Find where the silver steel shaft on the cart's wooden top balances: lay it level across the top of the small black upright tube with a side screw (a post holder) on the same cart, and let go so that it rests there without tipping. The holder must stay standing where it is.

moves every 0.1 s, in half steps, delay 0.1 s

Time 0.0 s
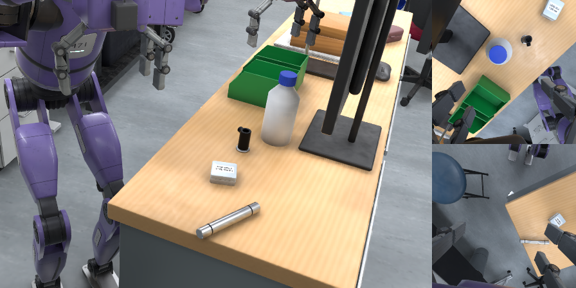C532 R472592429500600500585500552128e397568423 L547599516500600500415500447128e558571592

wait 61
R503500501500502500500
R507502500e499490503 L501500502
R513504499500506500500 L503500505
R521506499500510500495 L506500506497500499500
R530510499500512500500 L507500508
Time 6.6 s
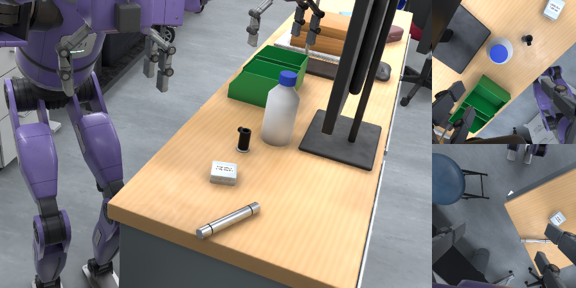C532 R474593428500600500587500549128e397567423 L548599517500600500415500447128e559573592

R533512497500514500491 L508502509499500498500e505522504
R537514496500516500500 L508502509498500497500e499510510
R540516497499518498496 L507502512e497508518
R545516497499520498500e540512502 L508502514497500499500e495508519
R547518497500522500496e544514504 L511500514496500498500e494508522
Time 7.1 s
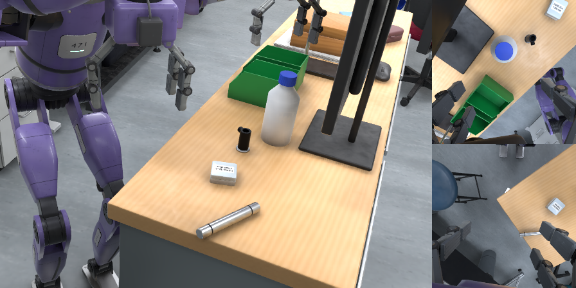C532 R484597428500600500593500536115e405568424 L550599520502600497415500447128e559578594

R549522496500524500500 L512502516496500498500e493508523
R550520498499526498495 L510502517496500498500e493508523
R552522497499526498500 L511500519496500498500e493510520
R553526499500528500494 L514500520496500498500e493510523
R552528497500530500500 L516502519496500498500e493512523
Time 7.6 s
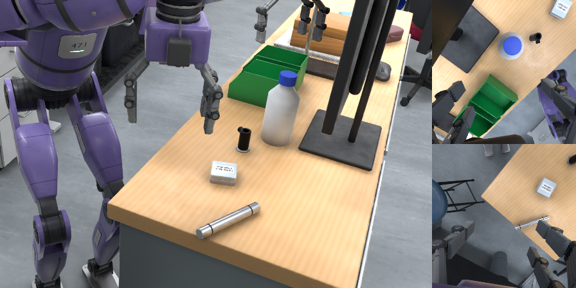C532 R498603427500600500599500512103e418570425 L553599524504600493415500447128e558581600

R549528496499530498495 L514502520495500496500e491510524
R546528496499530498500 L512500521495500496500e491512524
R542528496497530499494 L512500521496500498500e492512521
R541528499497530499500 L514500520496500498500e492512521
R538526498499530498495 L514502520495500496500e490512522
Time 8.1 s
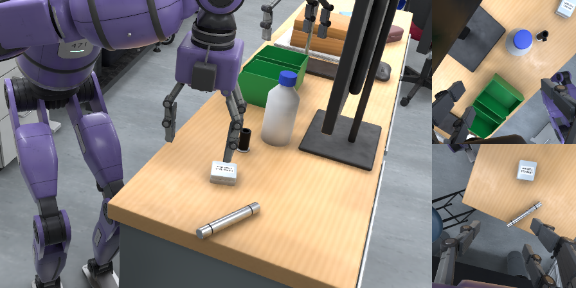C532 R510610426499600500599501483088e429573429 L557600530507599489415500448128e555584607

R534528498500530500500 L514500520495500496500e492518521
R531530498500530500495 L515500521496500498500e492518518
R531528498499528498500 L514500520496500498500e491512520
R527528498499528498495 L514502520496498498500e491514520
R522528501499528498500 L511500519496500498500e491514520
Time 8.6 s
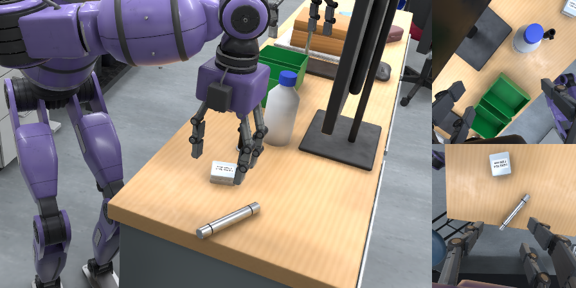C532 R519617425499600500591501458077e438575432 L560600535509598485415500447128e553588613

R522526501499526498497 L513500518496500498500e491514517
R517526501500524500500 L512502516496500498500e490510518
R513526499500522500496 L509502515496500498500
R512522500499520498500 L508500514498500497500
R510520501500520500500 L508500514498500497500
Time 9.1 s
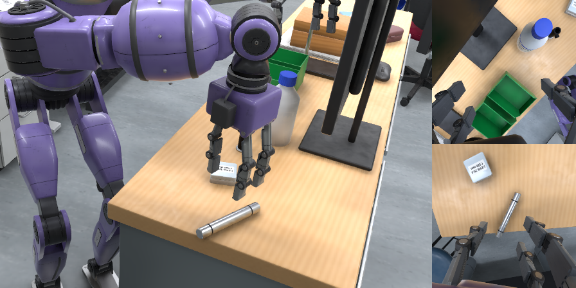C532 R524625425500600500577500436065e442579434 L564600540512597481415500447128e550592617

R507518500500518500500 L507502512
R505516501500514500496 L508502509497500499500
R505514501500512500500 L507502508
R504512500500510500500 L504502507499500498500
R503508501499506498500 L503500505499500498500
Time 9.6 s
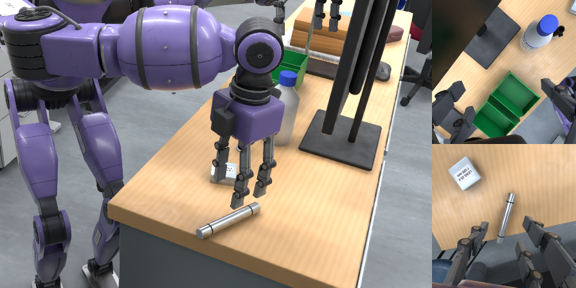C532 R526630425499600500566500425061e444581435 L566600543513597479415500447128e549595620

R502504499499504498500
hold
hold
hold
hold
L500500500
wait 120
R500502500500500500497
R500506500
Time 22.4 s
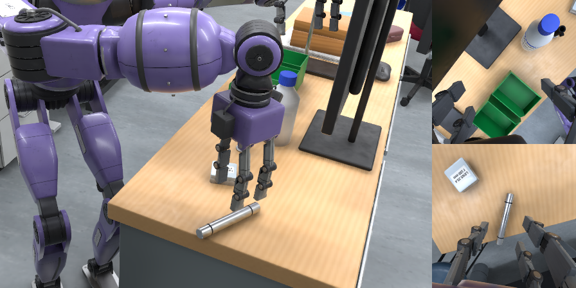C532 R527631425500600500565500424061e444582435 L566600543514597478415500447128e549596620

R500510500
R500512500500500500494
R500512500
R498512501
R500512500
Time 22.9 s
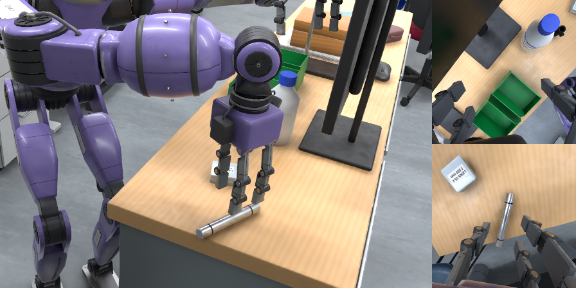C532 R527633425500600500565500424055e443583434 L566600543514597478415500447128e549596620

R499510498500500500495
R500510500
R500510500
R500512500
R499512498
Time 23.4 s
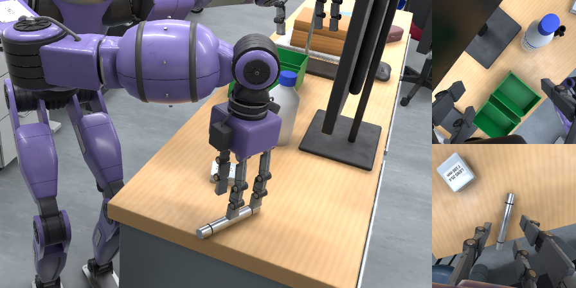C532 R526636425500600500565500424050e443585434 L566600543514597478415500447128e549596620

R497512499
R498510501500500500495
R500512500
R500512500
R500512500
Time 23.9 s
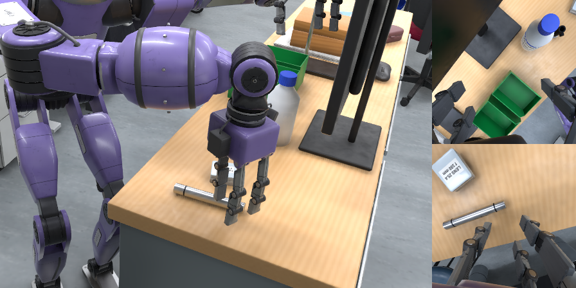C532 R526640425500600500565500424050e443587433 L566600543514597478415500447128e549596620

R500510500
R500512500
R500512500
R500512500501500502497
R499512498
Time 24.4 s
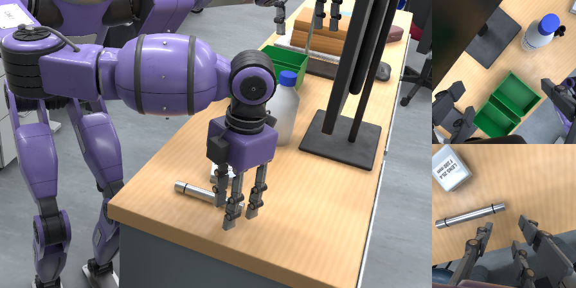C532 R526643425500600500565500424043e442588433 L566600543514597478415500447128e549596620

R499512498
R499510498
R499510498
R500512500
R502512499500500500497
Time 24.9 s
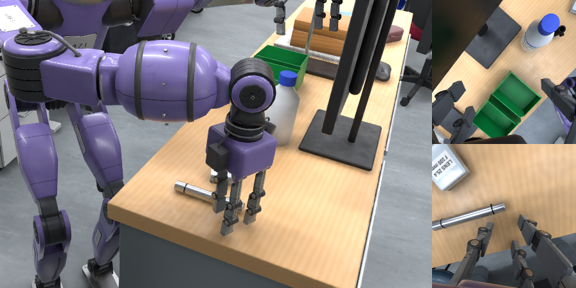C532 R526646425499600500565501424042e443590433 L566600543514597478415500447128e549596620

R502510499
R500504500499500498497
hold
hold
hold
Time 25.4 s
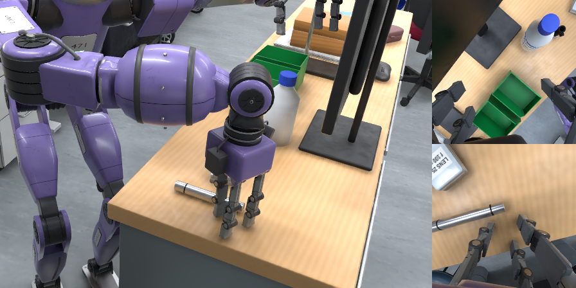C532 R526647425500600500565500424039e442591433 L566600543514597478415500447128e549596620

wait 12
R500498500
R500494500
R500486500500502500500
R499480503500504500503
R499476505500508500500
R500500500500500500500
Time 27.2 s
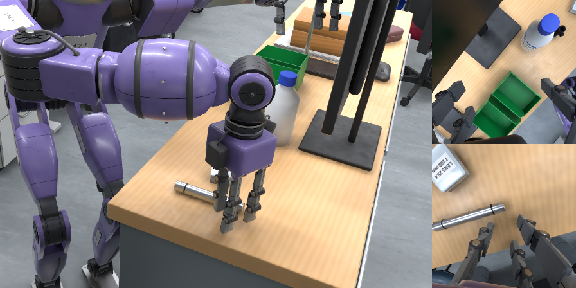C532 R526644425500600500563500422039e442589433 L566600543514597478415500447128e549596620

hold
hold
hold
hold
hold
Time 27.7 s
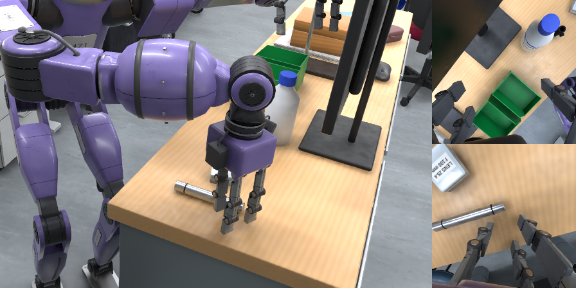C532 R526645425500600500563500423042e442589433 L566600543514597478415500447128e549596620

R500502500
Re500498500 L500502500e495492508
R500502500e499494503 L500502500e493486511
Re500488504 Le493486511
Re499486505 Le493484511
Re499486505 Le489484513
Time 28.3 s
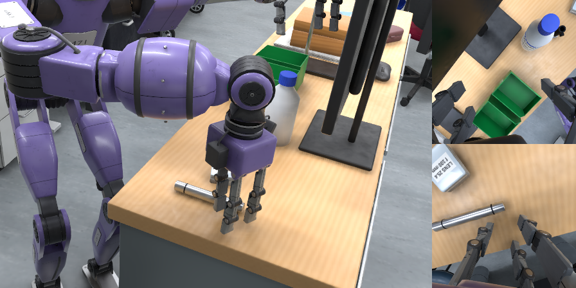C532 R526644425500600499564500423042e442588434 L566600543514597478415500448128e548593622

Re500484507 Le490480515
R500502500e501482509 L500502500e489478516
Re501480509 Le489476516
Re501480509 Le489476516
Re501480509 Le489476513
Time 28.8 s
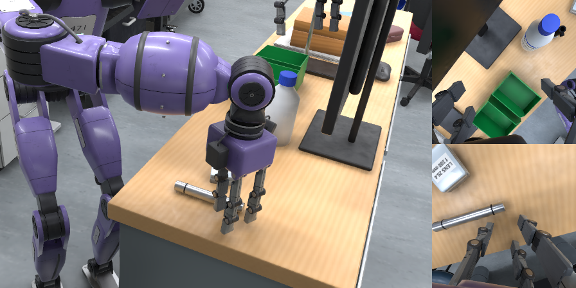C532 R526645425500600500564500423042e442583436 L566601543514597479415500447128e545588626

Re502478511 Le489476513
R500500500e502482511 Le489478513
R500498500e502484511 Le492480510
Re500486507 L500498500e493484509
R500498500e501488506 L500496500e496488505
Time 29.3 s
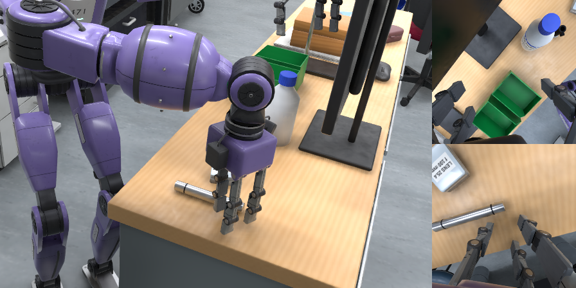C532 R526645425500600500563500423042e443578439 L566601543514597479415500448128e542581629

Le498494501
hold
hold
hold
hold
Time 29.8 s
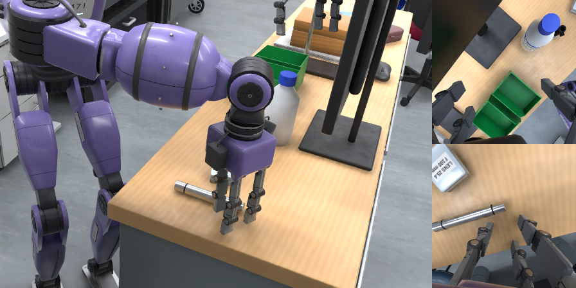C532 R526645425500600500564500423042e443577439 L566601543514597479415500447128e542580630

hold
R500496500
R500492500
R500488500500502500500
R499484503500504500500
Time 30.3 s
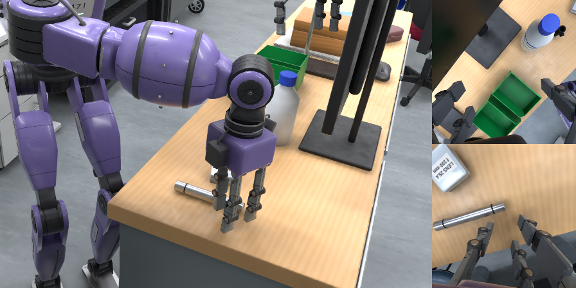C532 R526644425500600500564500423042e443576439 L566600543514597478415500447128e542580630

R498480504500508500500
R497480507500514500500
R494480510500518500500
R489478513500522500500
R487478517500528500500
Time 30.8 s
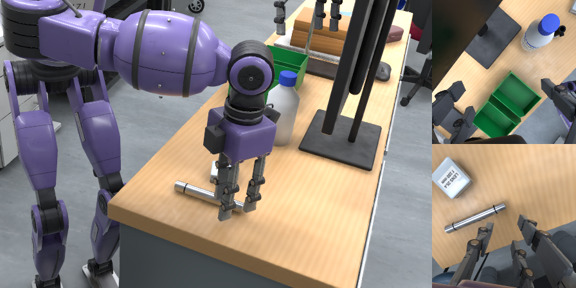C532 R525639427500600499554499416042e442574438 L566600543514597478415500447128e542580630

R487482522500530500503
R487486524500532500500
R488490526503534501500
R488494526503536501500
R487498524500538500500
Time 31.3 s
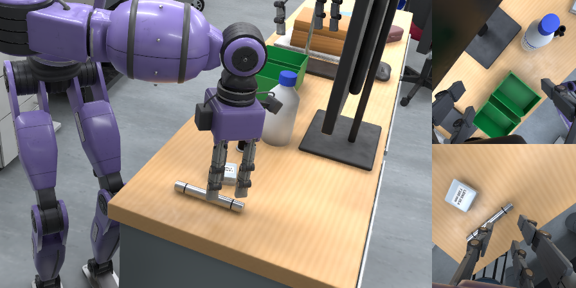C532 R521635433500600500526500403042e437572435 L566600543514597478415500447128e542580630

R486502523500538500500
R487506522501536502500
R488508519501534502500
R490510515500534500500
R493510511502530499500
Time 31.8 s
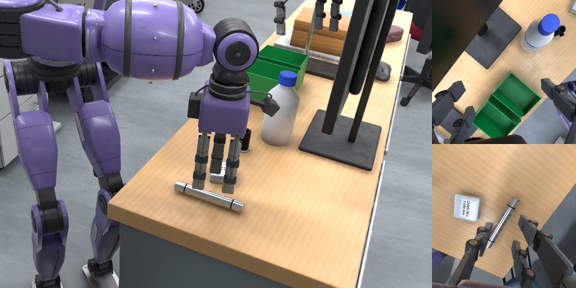C532 R518636439500600499491499400045e434573434 L566600543514597478415500447128e542580630

R496510509502528499500
R499512505500524500500
R499512503500520500500
R499508503500516500500
R500504500500512500500
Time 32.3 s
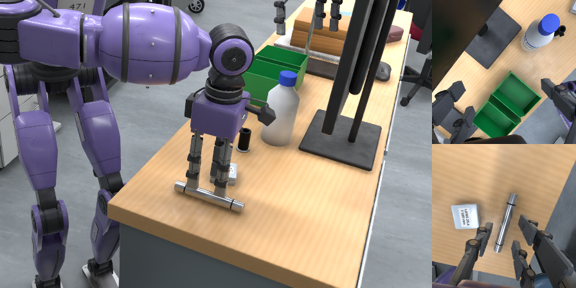C532 R517639441500600500468500405045e433575433 L566600543514597478415500447128e542580630

hold
hold
hold
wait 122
R500502500
R500506500
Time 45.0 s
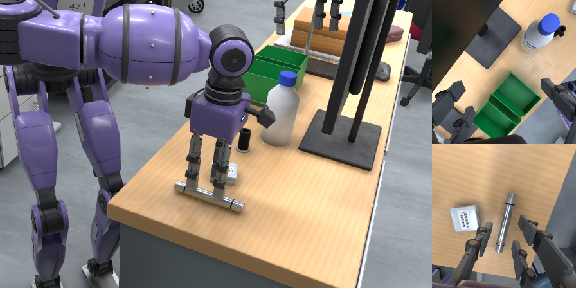C532 R517639441500600500464500407045e433575433 L566600543514597478415500447128e542580630

R500510500
R500512500
R500512500
R500510500
R498510501
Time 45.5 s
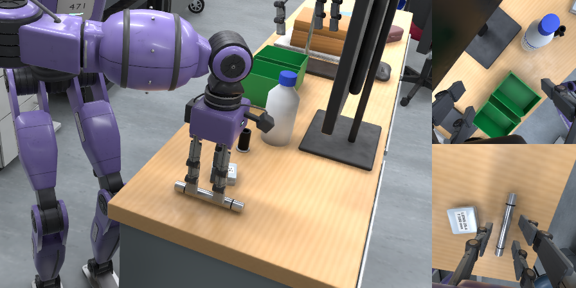C532 R517642441500600500464500407045e433576434 L566600543514597478415500447128e542580630

R498512501
R499512498
R500512500
R500512500
R500512500
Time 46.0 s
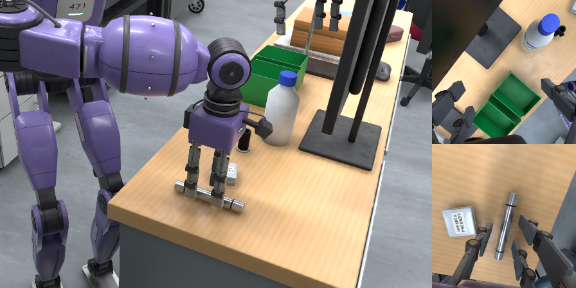C532 R517645441500600500464500407045e433578434 L566600543514597478415500447128e542580630

R500512500
R500512500
R501510497
hold
hold
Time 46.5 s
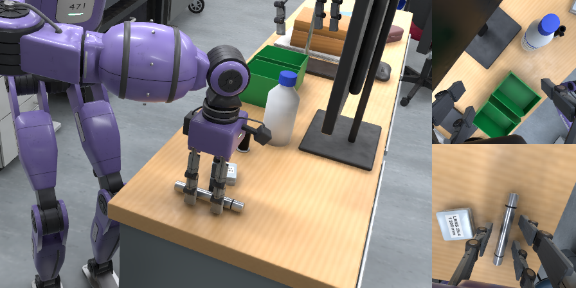C532 R517648441500600500464500407045e433579434 L566600543514597478415500447128e542580630

R499500503500500500491
hold
R499500498
R501500497
hold
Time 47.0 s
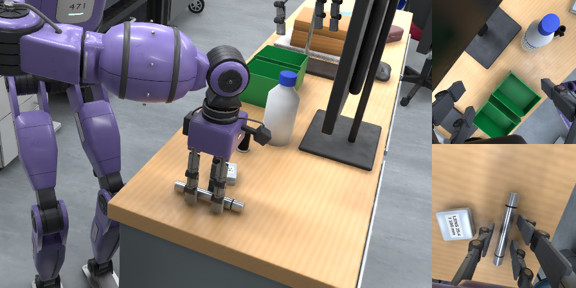C532 R517648440500600500464500407035e433580434 L566600543514597478415500447128e542580630

hold
R500500500500500500491
hold
hold
hold
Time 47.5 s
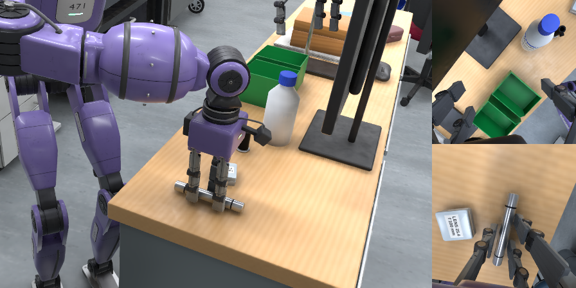C532 R517648440500600500464500407026e433580434 L566600543514597478415500447128e542580630

R500500500500500500491
hold
hold
hold
R500500500500500500490
hold
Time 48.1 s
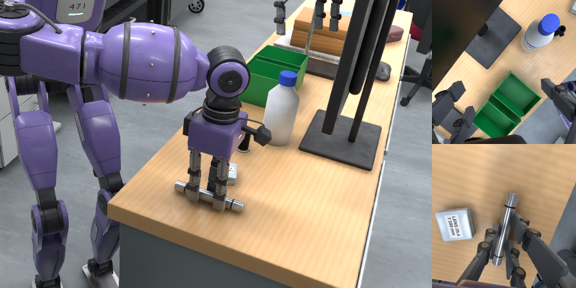C532 R517648440500600500464500407019e433580434 L566600543514597478415500447128e542580630

hold
hold
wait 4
R499496498
R499490498
R500480500
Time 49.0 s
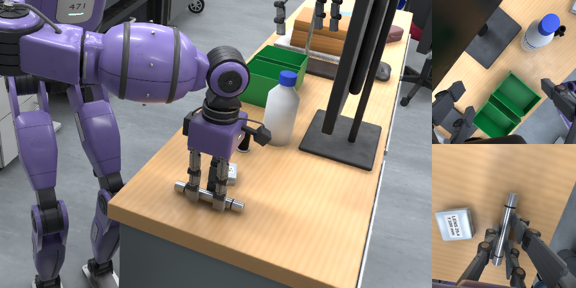C532 R517648440500600500464500407018e433580434 L566600543514597478415500447128e542580630

R501474502
R501468502
R499462503
R499460503
R502460503
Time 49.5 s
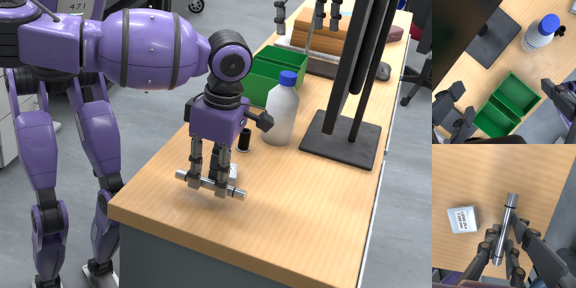C532 R517640441500600500464500407018e433576433 L566600543514597478415500447128e542580630

R502462503
R499466505
R500470507
R501472506
R502480503
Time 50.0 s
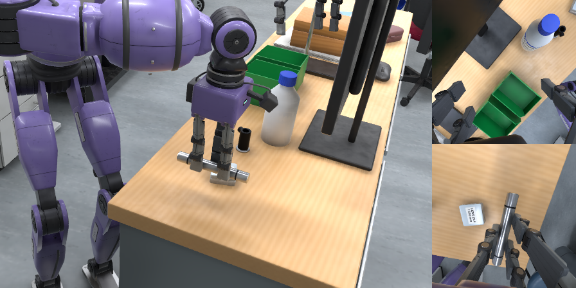C532 R517631442500600500464500407018e433571433 L566600543514597478415500447128e542580630

R500488500
R500494500
R500496500
hold
hold
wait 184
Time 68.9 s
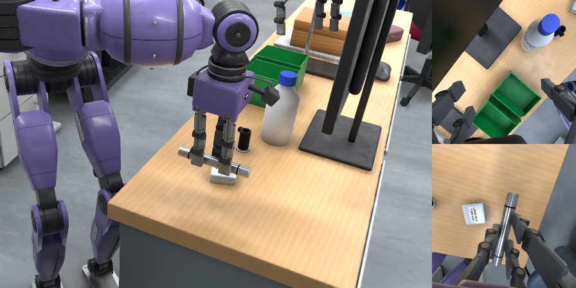C532 R517629442500600500464500407018e433570433 L566600543514597478415500447128e542580630

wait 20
R500498504500502500500
R501498509
R499496514500504500500
R501496521500506500500
R500496528500508500500
R501496532500510500500
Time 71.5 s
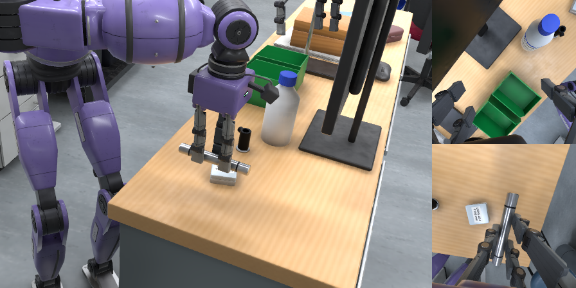C532 R517629444500600500462500408018e434570433 L566600543514597478415500447128e542580630

R501494537500512500500
R501494541501512502500
R504494542501514502500
R507494543500514500500
R508494544500514500500
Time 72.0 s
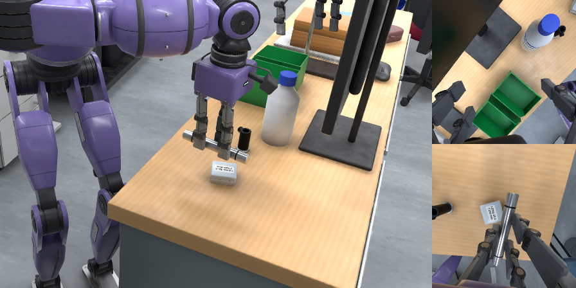C532 R518628455499600500451500413018e436570435 L566600543514597478415500447128e542580630

R509496546500514500500
R510498545502516499500
R511498542502516499500
R512498539500514500500
R514498538500514500500
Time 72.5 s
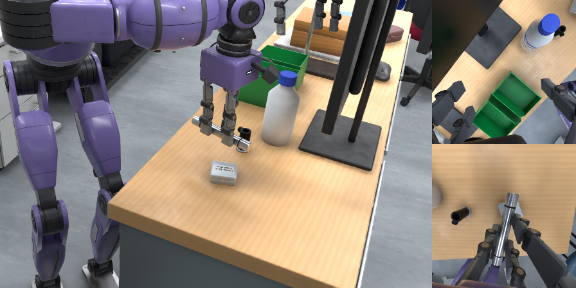C532 R520628467500600500439500421018e441570438 L566600543514597478415500447128e542580630

R516498535500514500500
R518496531500514500500
R515496526500512500500
R513498522500510500500
R511500519500508500500
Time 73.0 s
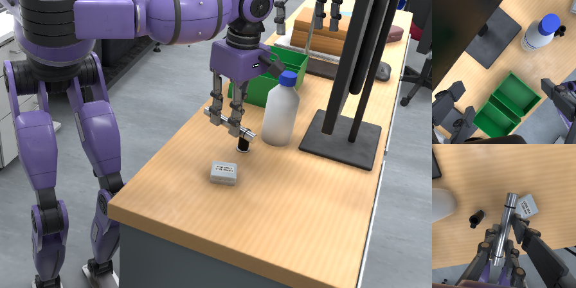C532 R525627476499600500429500429018e448570442 L566600543514597478415500447128e542580630

R510500517500506500500
R509500511500506500500
R506498506
hold
hold
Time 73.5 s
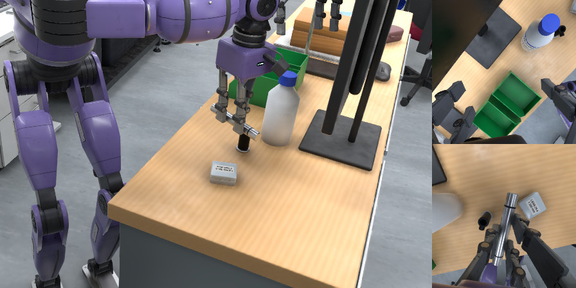C532 R527628480499600500425499434018e451570445 L566600543514597478415500447128e542580630

hold
R502498503
R504498507
R509498511
R513498513
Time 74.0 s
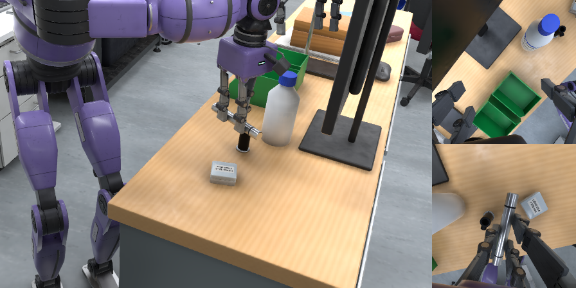C532 R528628481499600500425500434018e452570446 L566600543514597478415500447128e542580630

R517500518
R517502520
R516504519499500498500
R515504517
R514506515
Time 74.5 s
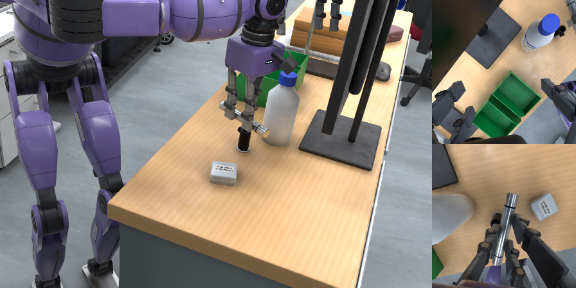C532 R532629485499600500425500434018e456570449 L566600543514597478415500447128e542580630

R512508512
R508510509
R504510507
R500510504
R500508504
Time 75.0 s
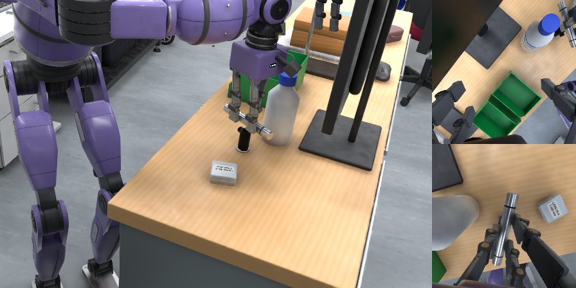C532 R535632488500600500425500434018e459572452 L566600543514597478415500447128e542580630

R501504502
R501502502
hold
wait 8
R500500500
R498502501
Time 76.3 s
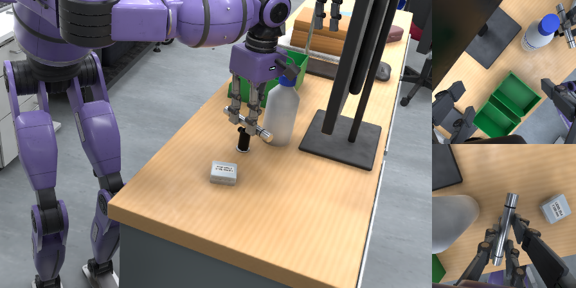C532 R535633489500600500425500434018e459573453 L566600543514597478415500447128e542580630

R498504501
R500502500
R501502502
hold
R498500501
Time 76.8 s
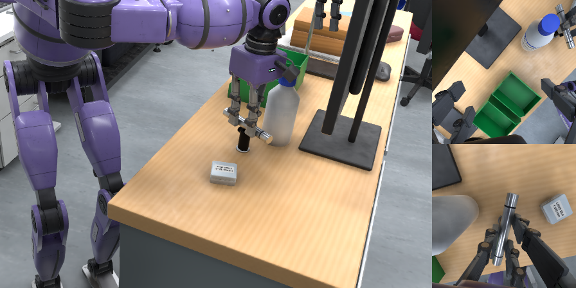C532 R535635489500600500425500434018e459573453 L566600543514597478415500447128e542580630

hold
R499500498
hold
R500500500
hold
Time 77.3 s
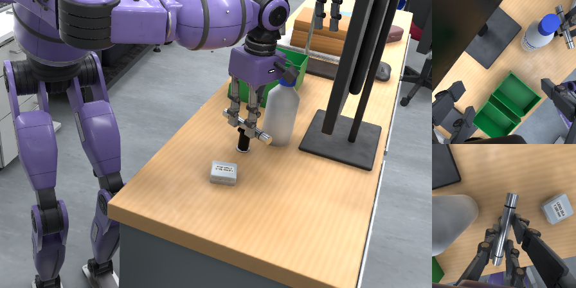C532 R535635489500600500425500434018e459574453 L566600543514597478415500447128e542580630

hold
hold
hold
hold
R500500500
hold
R500500500
R500498500
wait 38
R501500502
hold
hold
hold
hold
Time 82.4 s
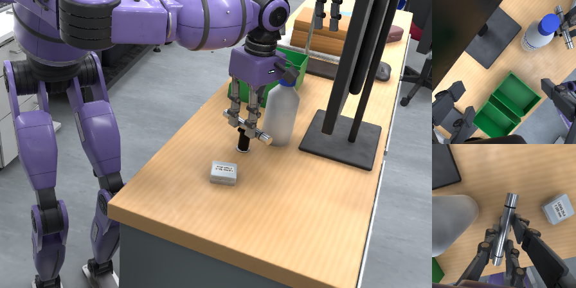C532 R535635489500600500425500434018e459574453 L566600543514597478415500447128e542580630

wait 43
R500500500500500500505
hold
R500500500500500500508
hold
hold
hold
R500502500500500500515
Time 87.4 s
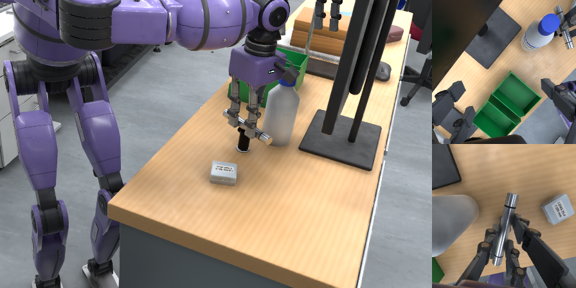C532 R535635489500600500425500434019e459574453 L566600543514597478415500447128e542580630

hold
R500500500500500500494
R500500500
hold
hold
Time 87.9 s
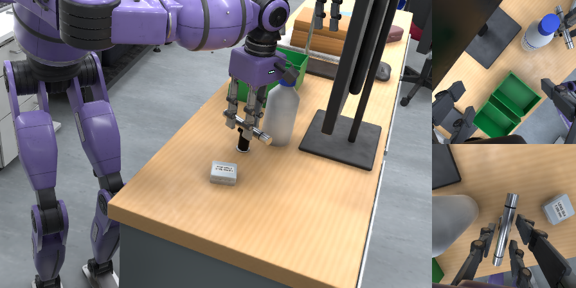C532 R535636489500600500425500434032e459574453 L566600543514597478415500447128e542580630

hold
hold
R500500500500500500503
hold
hold
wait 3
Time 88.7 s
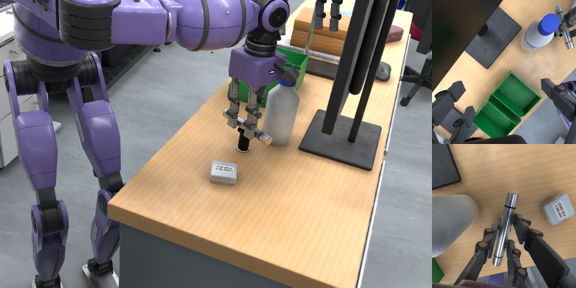C532 R535636489500600500425500434023e459574453 L566600543514597478415500447128e542580630

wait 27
R500500500500500500507
hold
hold
hold
hold
hold
R500500500500500500508
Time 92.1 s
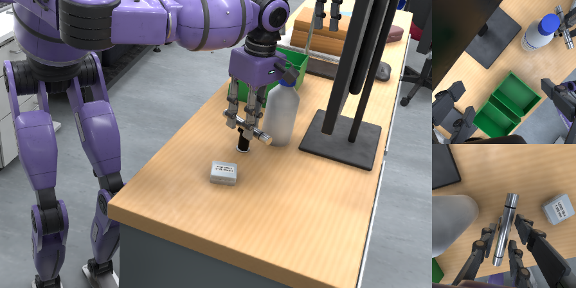C532 R535636489500600500425500434030e459574453 L566600543514597478415500447128e542580630

hold
hold
hold
R500500500500500500507
hold
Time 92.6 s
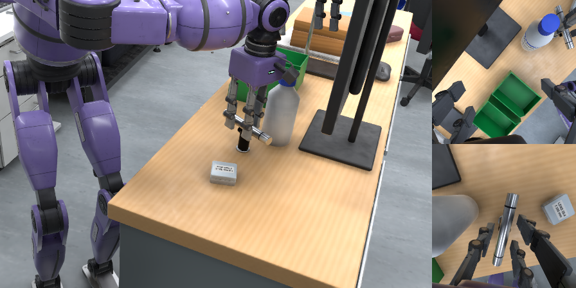C532 R535636489500600500425500434038e459574453 L566600543514597478415500447128e542580630

hold
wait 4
R499498498
R499494498
R500490500
R500486500
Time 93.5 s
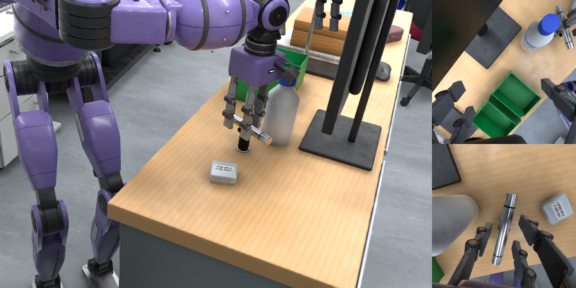C532 R535635489500600500425500434046e459574452 L566600543514597478415500447128e542580630

R501482502
R501478502
R500476500
R497474499
R497472499
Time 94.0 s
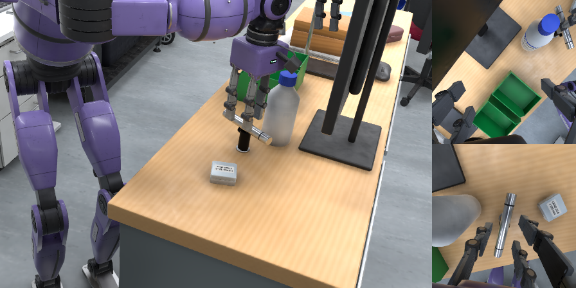C532 R535629489500600500425500434046e459571453 L566600543514597478415500447128e542580630

R497470499
R499468498e500496500
R498468497e500502500
R497470495e500502500
R497472495
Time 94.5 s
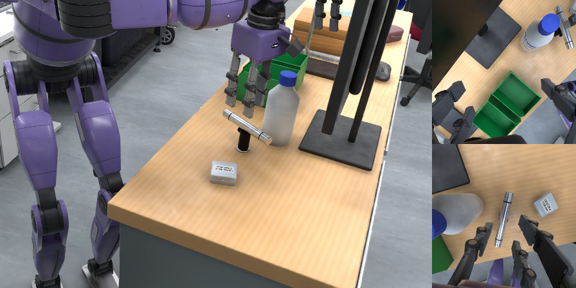C532 R534622489500600500425500434046e459569452 L566600543514597478415500447128e542580630

R494474494
R490476492e494502494
R487476489
R483480487
R480480482
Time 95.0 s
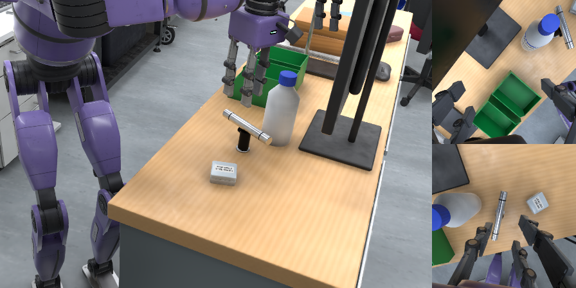C532 R532614486500600500425500434046e457568451 L566600543514597478415500447128e542580630

R476484479
R475486478e475484478
R471488475
R468490473
R465492469
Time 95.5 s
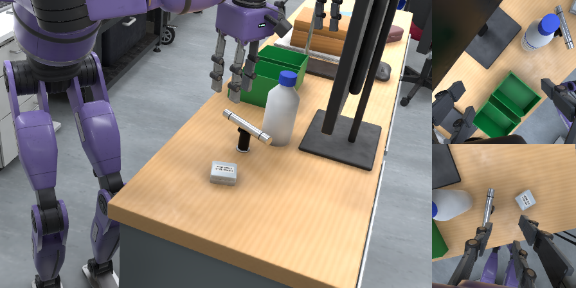C532 R525610480500600500425500434046e451565445 L566600543514597478415500447128e542580630

R464492468e463486473
R464496468501500502500e464480475
R465496469e462482476
R466498471e463488478
R470498473
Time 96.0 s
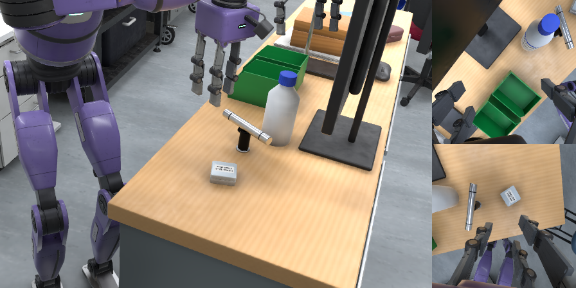C532 R515608472500600500425500434046e441562438 L566600543514597478415500447128e542580630

R476500479
R485500486
R490500492
hold
R499500498
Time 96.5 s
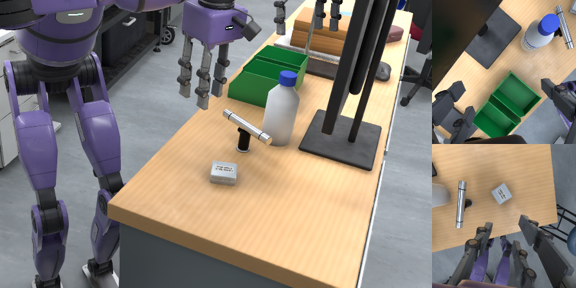C532 R510608468500600500425500434046e434561434 L566600543514597478415500447128e542580630

hold
hold
hold
hold
hold
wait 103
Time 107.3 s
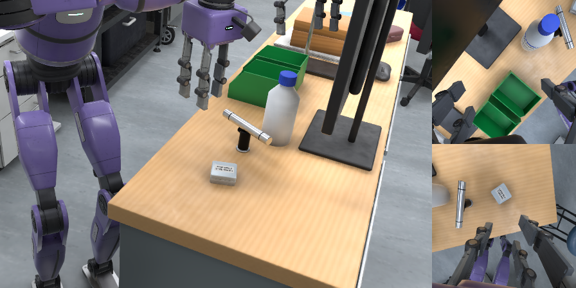C532 R510608467500600500425500434046e434561434 L566600543514597478415500447128e542580630

hold
hold
hold
hold
hold
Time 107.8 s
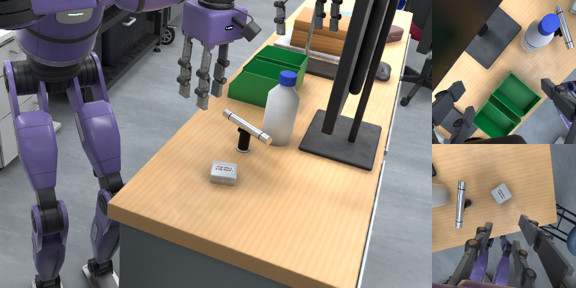C532 R510608468500600500425500434046e434561434 L566600543514597478415500447128e542580630

hold
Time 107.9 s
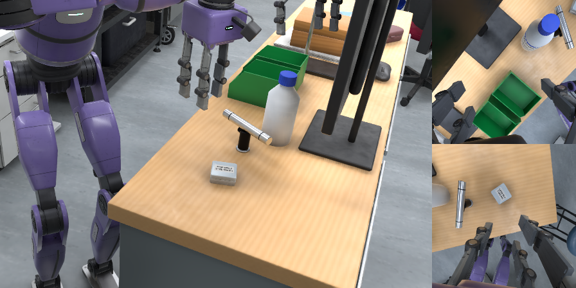C532 R510608468500600500425500434046e434561434 L566600543514597478415500447128e542580630

hold
hold
hold
hold
hold
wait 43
done
